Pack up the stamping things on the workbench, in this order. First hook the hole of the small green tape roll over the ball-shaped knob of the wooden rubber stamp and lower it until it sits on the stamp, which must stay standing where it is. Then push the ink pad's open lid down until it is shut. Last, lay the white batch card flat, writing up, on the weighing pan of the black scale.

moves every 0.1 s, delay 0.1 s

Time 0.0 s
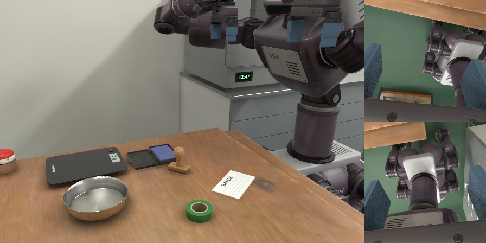C520 R531529536500600499460501592094e477514598 L568522437500600500461500592094e653477418

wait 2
L498501498
L495501494501500501500
L491503490501500502500e495510490
L488504486501500503500e493514486
L484506482502499503500e490517484
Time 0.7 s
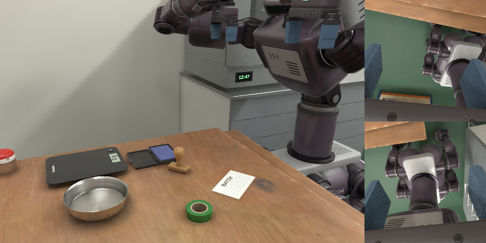C520 R531529536500600499460501592094e477514598 L566523434498600501461498592094e652479416

L481508478502499504500e489519483
L478512476502499504500e486523480
L476515473502499504500e483526479
L474518472502499504500e480529479
L471523471502498504500e477533479
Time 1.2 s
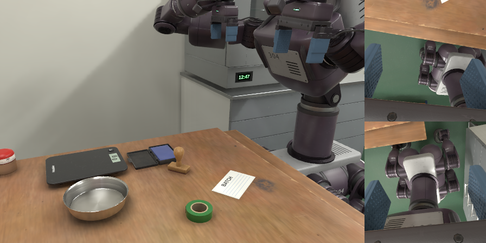C520 R531528536500600499460501592094e477514598 L555529422492600505460492591094e645490406

L468528471502498503500
L467532472
L467536474501498501500
L466540477
L466544479500499499500
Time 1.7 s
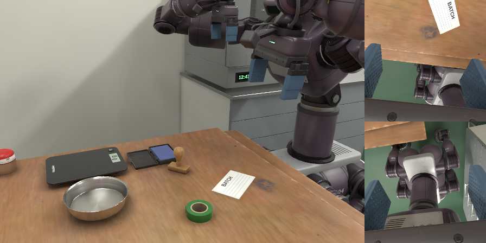C520 R531528536500600499460501592094e477514598 L538545408488599508458488590094e631507396

L466546483
L467546488499499498500e466535495
L469547492498499497500e467531498
L471546495498500497500
L473544498498501497500
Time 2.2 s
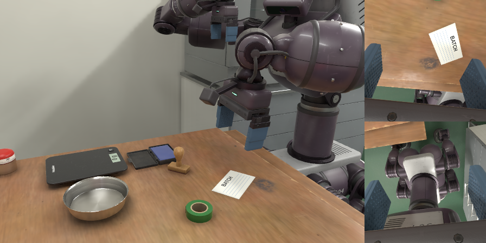C520 R531529536500600499460501592094e477515598 L521569401492599507457491590094e613527393

L476540501497502497500
L479536503497502497500
L482532504497501497500
L485527504497501497500
L488522504498501498500
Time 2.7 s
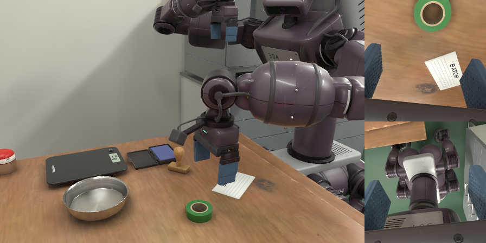C520 R531528536500600499460501592094e477514598 L510588402498600502459497591094e599540395

L491517504498501499500
L495511503499501499500
L497505502
hold
hold
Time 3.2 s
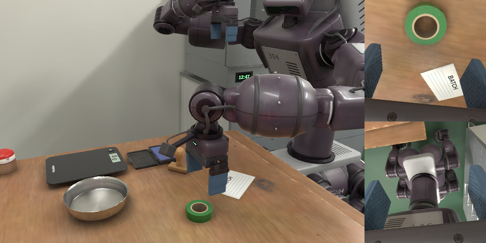C520 R531528536500600499460501592094e477514598 L507594404500600500461500592094e593545397

hold
L500510499500500500490
L500519499
L501525500
L500523500
L500515500499500501500
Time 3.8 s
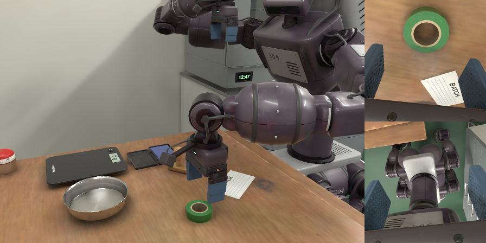C520 R531529536500600499460501592094e477515598 L507600403500600500461500592084e593548397

hold
hold
hold
hold
hold
L498510499
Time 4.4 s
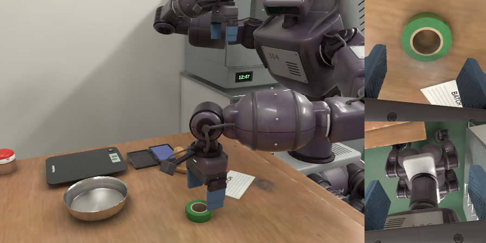C520 R531529536500600499460501592094e477515598 L507604403499600500461500592084e593550398

L497520497500499499495
L497526498
L498522499
L499513500500500501495
hold
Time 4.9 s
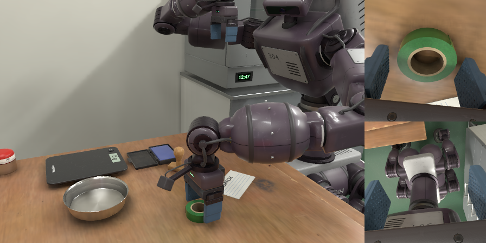C520 R531529536500600499460501592094e477515598 L506613402500600500460501592079e591554399

L500500500500500500495
L500500500
L500500500500500500495
hold
L500500500500500500495
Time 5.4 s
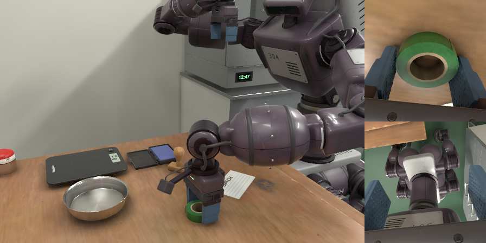C520 R531529536500600499460501592094e477515598 L506614402500600500460500592064e591555400

hold
L500500500500500500495
L500498500
L500487500e500490498
L500473500
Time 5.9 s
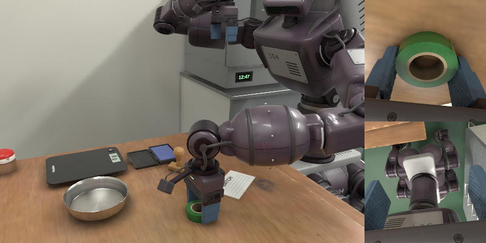C520 R531529536500600499460501592094e477515598 L506614402500600500460500592061e591555400

L500458502
L499453507
L494460523
L491472539
L488486550
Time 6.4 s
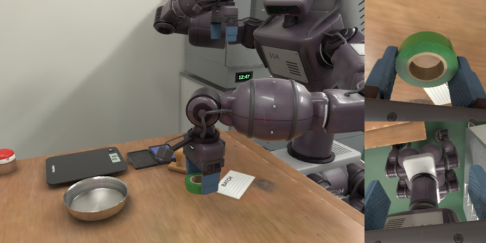C520 R531529536500600499460501592094e477514598 L505595406500600500460500591061e591546398

L487495552
L487500555e474507511
L487499555
L487498555500501500500
L487499553
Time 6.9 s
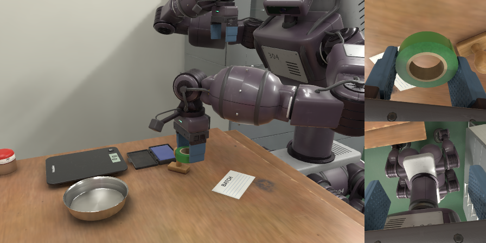C520 R531529536500600499460501592094e477514598 L498591434500600500460500591061e579549403

L489500546
L491499536
L495500520
L498500507
hold
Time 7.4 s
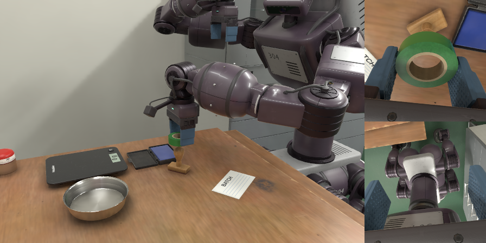C520 R531529536500600499460501592094e477514598 L494591455500600499460500592061e568553410

hold
L501506500
L501512499
L501516499
L500515499
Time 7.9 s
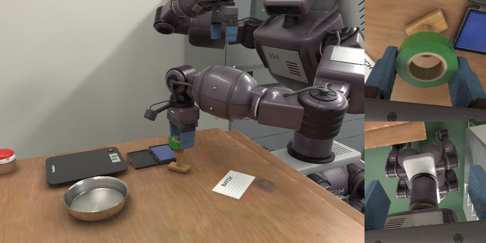C520 R531529536500600499460501592094e477514598 L494594455500600500460500592061e568554411

L500515500
L499516500
L500519500
L500521500500500500523
L500521500e501506502
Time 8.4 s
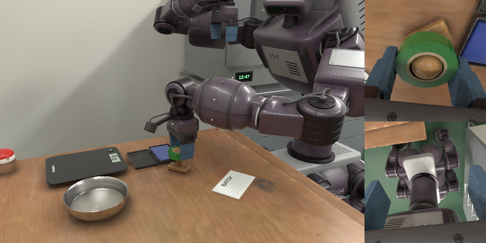C520 R531529536500600499460501592094e477514598 L494603454500600500460500592061e569558411

L500518500
L500511500
hold
hold
hold
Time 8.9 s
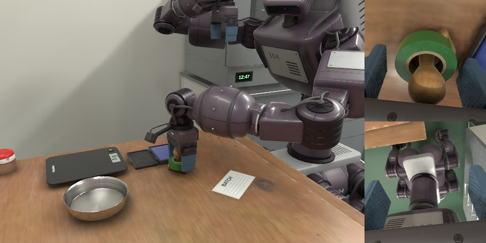C520 R531528536500600499460501592094e477514598 L494609455500600500461500592084e569561412

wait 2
L500488500
L500474500
L498461501
L495460504500500501500
L484470509497500506500
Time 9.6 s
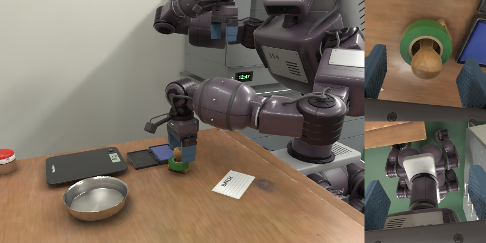C520 R531528536500600499460501592094e477514598 L494600455500600500461500592084e569557411

L474485516495500512500
L466496521493500515500
L462499522493500517500
L462502522492500518500
L465503521492500517500e481502517
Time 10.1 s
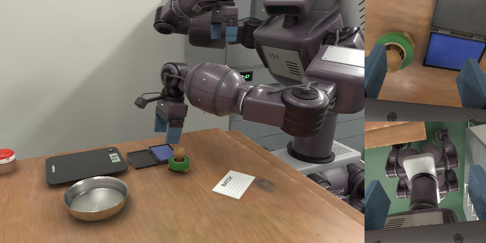C520 R531529536500600499460501592094e477514598 L480592463480598491461500592084e560555417

L470507518494500514500
L475510515496500511500
L485519509497500507500
L494524504
L499518500
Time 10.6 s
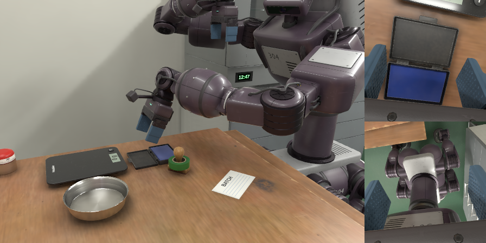C520 R531529536500600499460501592094e477514598 L466596472459589482461500592084e552558425

L499507500
hold
hold
hold
hold
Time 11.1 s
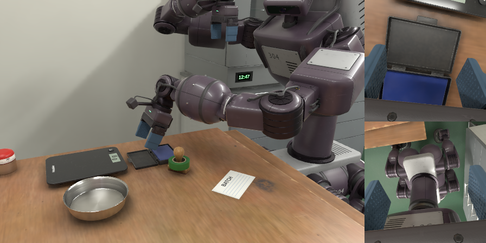C520 R531528536500600499460501592094e477514598 L465601472458589482461500592084e553561426

L490504495499500504472
L479507490497500508500
L469512485495500512500
L464513484494501514500e495505509
L470514487495501511500
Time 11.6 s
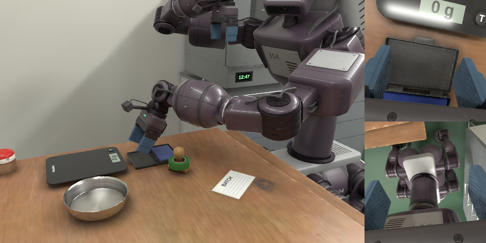C520 R531529536500600499460501592094e477514598 L456604467447582478461500592060e551563429

L480513491497500508500
L491516496498500504500
L497516498499500502500
L499510500
L500509500501500500471
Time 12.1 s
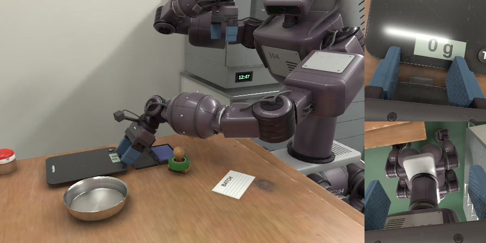C520 R531528536500600499460501592094e477514598 L449610464439575475462500593056e551566431

hold
hold
L499508500
hold
hold
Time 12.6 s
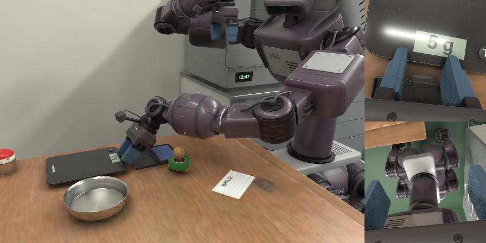C520 R531529537500600499460501592094e477515598 L449611465439575474462500592033e551566432

hold
hold
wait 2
L498506500501501499511
hold
hold
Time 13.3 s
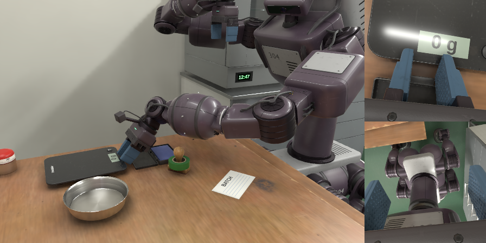C520 R531529537500600499460501592094e477515598 L449611464439575474462501592030e551566432

hold
L504505497
L511502500
L511501502
L504501502
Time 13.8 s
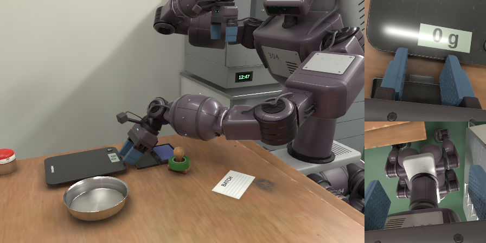C520 R531529536500600499460501592094e477515598 L452612465440576475462500593041e552567431

L498503500
hold
hold
hold
L500502500500500500486
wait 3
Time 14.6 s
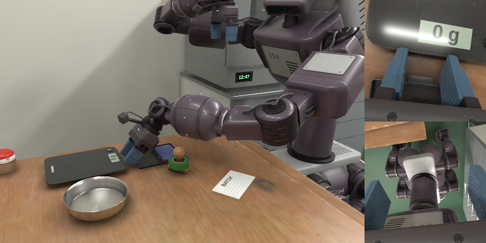C520 R531528536500600499460501592094e477514598 L451612465440576475462500593040e552567431

hold
hold
hold
hold
L500491501501500499496
L502480501503500496509e497486495
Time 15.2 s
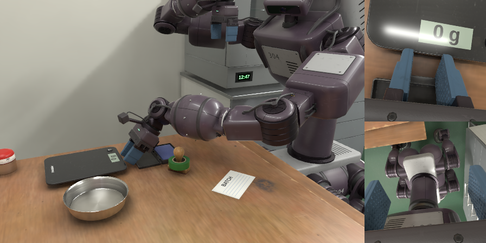C520 R531528536500600499460501592094e477514598 L452612465440576475462501593029e552567431

L505471502505500491509e494479494
L510471504506501486509
L514475508507501483509
L517478508507500484509
L518482507503500492500
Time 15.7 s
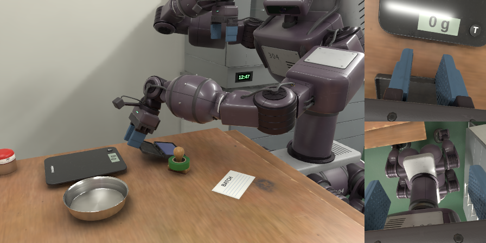C520 R531529536500600499460501592094e477514598 L457597468459590484462499593030e549558428

L516486506499500502500
L514490505495500510500
L513492505493500514500
L513492505493499516500e513502488
L514494505493499517500
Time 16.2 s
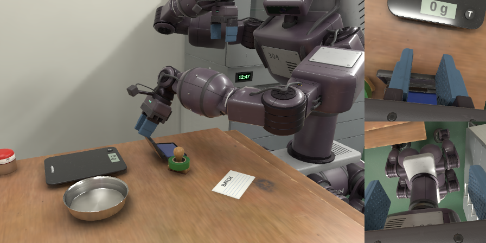C520 R531529536500600499460501592094e477514598 L464592471447582479463500593030e553557424

L514495505493500517500
L515497506493500517500
L515497506492500517500
L515498506492500517500
L515500506493500517500e510511497
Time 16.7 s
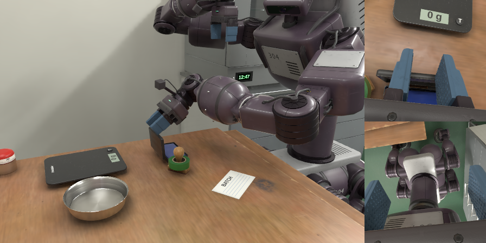C520 R531528536500600499460501592094e477514598 L473589474423556469463500593030e561562419

L516502506494499516500e509512498
L517505507496499510500e508511499
L518508507499500502500e506509500
L517513506503500492500e504505499
L515516504505500487514e502502499
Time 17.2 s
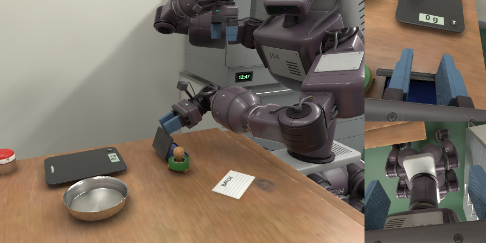C520 R531528537500600499460501592094e477514598 L482591478417545467463500593030e564567419

L508512503505500489510
hold
hold
hold
hold
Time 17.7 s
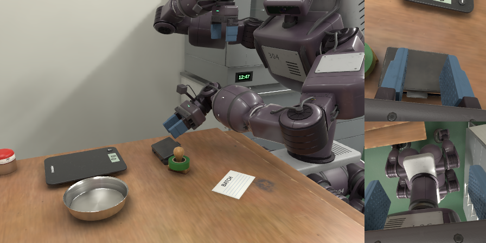C520 R531528536500600499460501592094e477514598 L484594478422554469463500593040e564567419

L498499499500500499500
L491490496502500495500
L483484493504500491500
L485494495505500489500
L494512498505500488500
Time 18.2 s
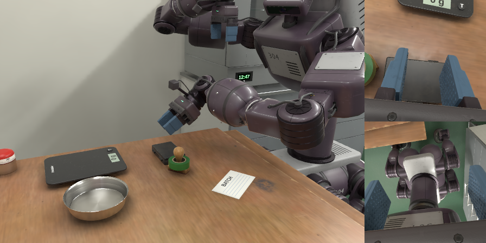C520 R531528536500600499460501592094e477514598 L479590476427561470462500593040e562564419

L501523500505501488500e498502502
L503525501506501487500e499502502
L505524503506500486500e499503503
L506522504506500487500
L505519503505500489500
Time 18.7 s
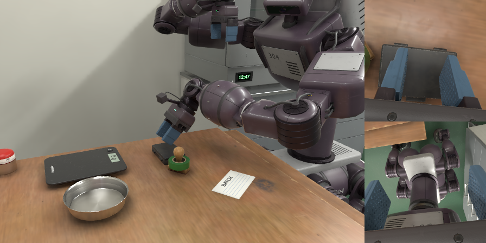C520 R531528536500600499460501592094e477514598 L480601477443579477462500593040e561564420

L504516501503500492500
L502509500502500496500
hold
L500501500
hold
L500499500
L500489500
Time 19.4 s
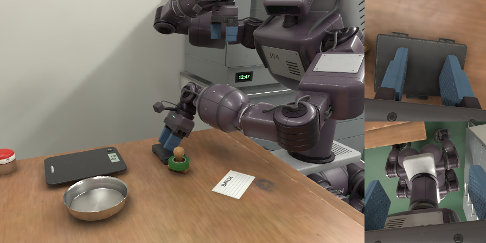C520 R531529536500600499460501592094e477514598 L481606477451585481462499593040e561566421

L502479499500499500500
L512475492500496499500
L526481484501492498540e513489484
L537489477503488497540e523492479
L544497473503485496540e530497477
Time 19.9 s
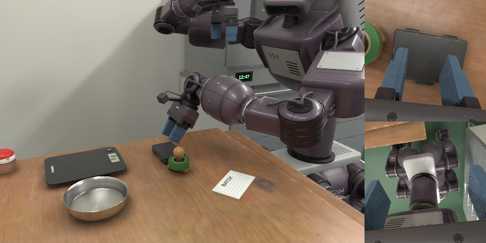C520 R531528536500600499460501592094e477514598 L486598474453586478457499590040e563562417

L548501472503484496540e535498478
L548503471503484496531e537497478
L548502471504484495500e539495479
L548503472504484495500e540493479
L548502472503484496500e542489480
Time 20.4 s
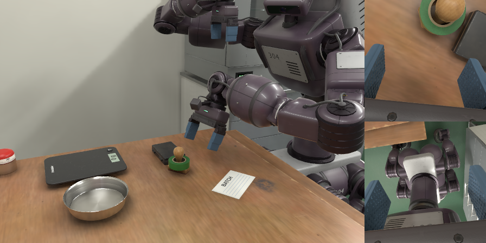C520 R531529536500600499460501592094e477514598 L512597458468591473432498573088e585560404

L548502472503484496500
L544503474503484496500
L537507478503486496500
L524515486502491497500
L513520492
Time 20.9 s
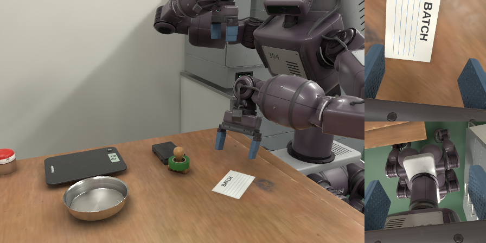C520 R531528536500600499460501592094e477514598 L533599446480594471416499555088e602554397

L505515497
hold
hold
hold
L499507500500501500500
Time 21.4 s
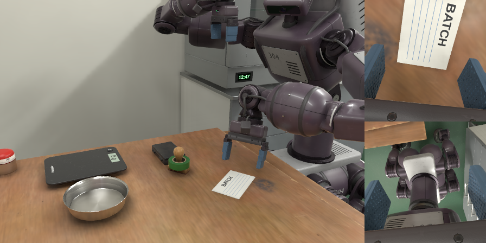C520 R531528536500600499460501592094e477514598 L536604444482594471415500552088e606555397

L498514499499502500500
L499517499
L499515499500501500497
L499514500e500504501
L500513500500500500500
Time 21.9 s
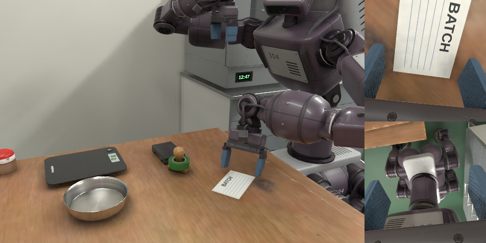C520 R531529536500600499460501592094e477514598 L536611444482594471416500554088e606559398

L500508500
L500503500500500500497
hold
L500501500500500500497
hold
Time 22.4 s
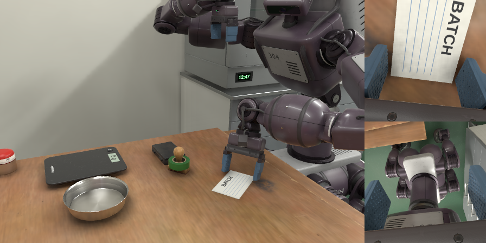C520 R531529536500600499460501592094e477514598 L536613444482594471416500554079e606559398

L500501500500500500497
hold
L500501500500500500497
hold
L499499500
L497489500
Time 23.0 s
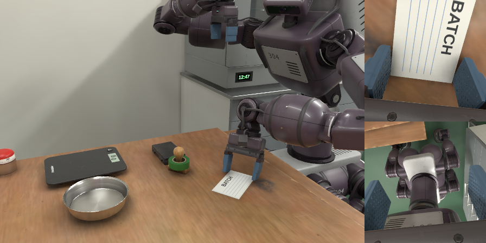C520 R531529536500600499460501592094e477514598 L536613444482594471416500554075e606560398

L494476501
L490461501
L486453502
L478454503500502500500e477483500
L468462504501504500500e470488504
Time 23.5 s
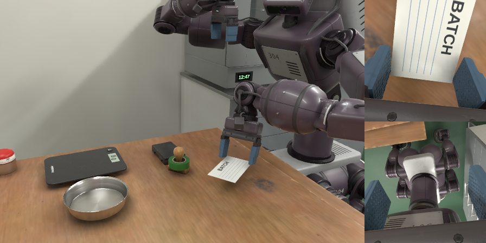C520 R531528536500600499460501592094e477514598 L532599445482594471416500554075e602555397

L457477505501507500500e464498509
L450491507500509500500e461506513
L446499507500510500500e460508516
L445500507500510500500e461505518
L446500507500510500500
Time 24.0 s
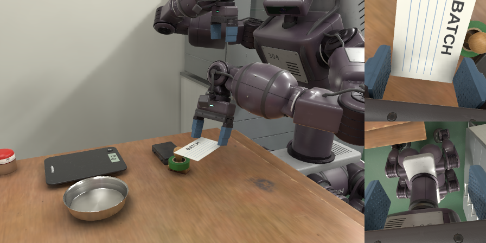C520 R531529536500600499460501592094e477514598 L509589448479594474423500564075e584554402

L446501508500510501500
L446504507500510501500
L445506507500510501500
L446509507500509500500
L447511507500508500500
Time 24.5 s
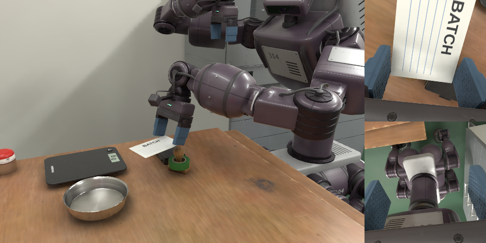C520 R531529536500600499460501592094e477514598 L478590452474594478437500577075e561556416

L447514507500508501500e467499529
L447515507500509501500
L448515507500509501500
L449515507501509501500
L452515507501508501500
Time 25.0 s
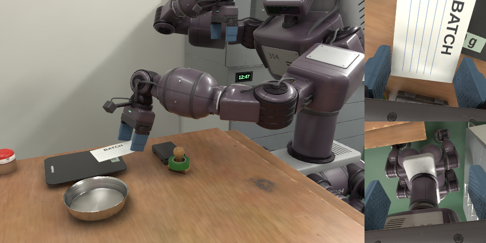C520 R531529536500600499460501592094e477514598 L454596455472594482448501585075e547555430

L456514506500507501500
L462512506499506501500
L469510504500505501500
L475509504500504501500
L485506502
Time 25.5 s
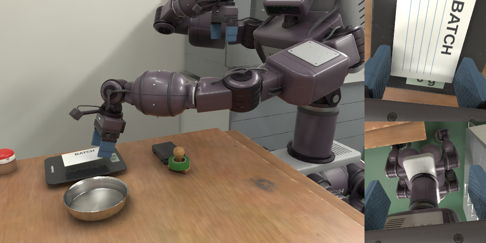C520 R531528536500600499460501592094e477514598 L432602458469594486459500591075e532552454

hold
hold
hold
hold
L500501500
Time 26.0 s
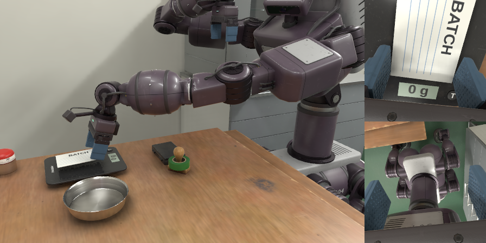C520 R531529536500600499460501592094e477514598 L428603459468594486460500592075e529550461

L500504499
L500510500
L500515501500500500517
L500516500
L500512500
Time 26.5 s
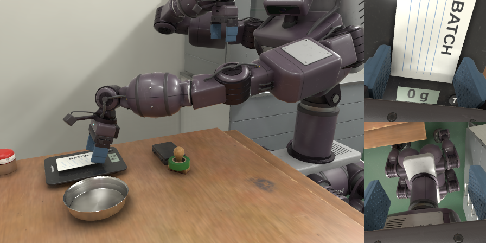C520 R531529536500600499460501592094e477514598 L428606459468594486460500592075e529551463

L500506500
L501506498500500499500
hold
L501506497
hold
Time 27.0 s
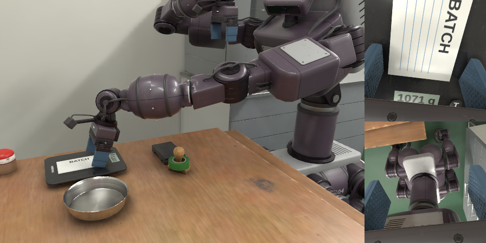C520 R531529537500600499460501592094e477515598 L428608459469594486461501592092e528551466

hold
L502493497
L504480497
L510470499
L519470502e517497457
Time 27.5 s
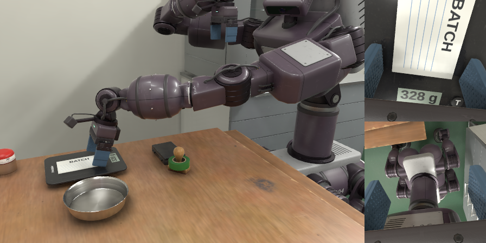C520 R530529536501600499460501592094e477515598 L429606458469594486460501592092e529552461

L525476503
L530479503500500500500
L537478504
L539478504
L535482504
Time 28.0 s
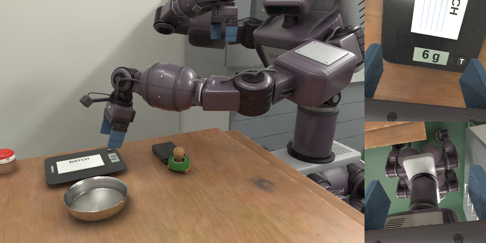C520 R530529536500600499460501592094e477514598 L443592460468594486460500592092e539552439

L523490504
L510496501
hold
hold
L500501501
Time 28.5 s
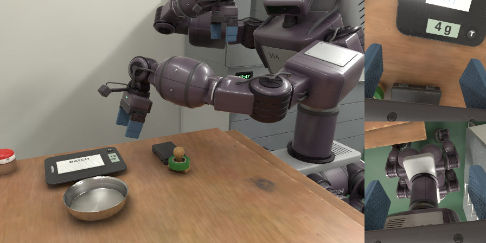C520 R531528536500600499460501592094e477514598 L453587461469594486460500592092e545552430

hold
hold
L500502501
hold
hold
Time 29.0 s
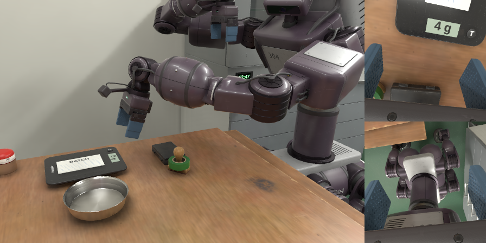C520 R531528536500600499460501592094e477514598 L453587462469594487460500592092e545552431

hold
hold
hold
hold
hold
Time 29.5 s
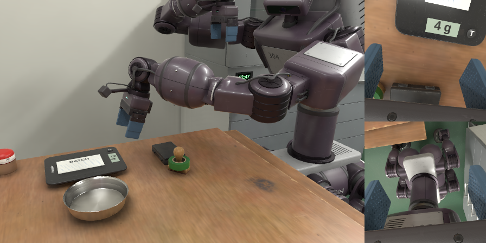C520 R531528536500600499460501592094e477514598 L453587462469594487460500592092e545552431

hold
hold
hold
hold
hold
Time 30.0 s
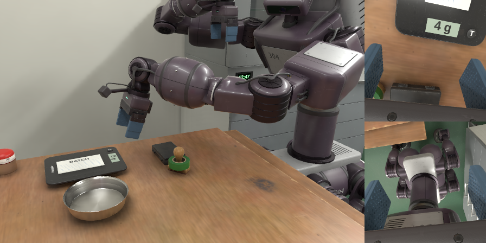C520 R531528536500600499460501592094e477514598 L453587462469594487460500592092e545552431

done
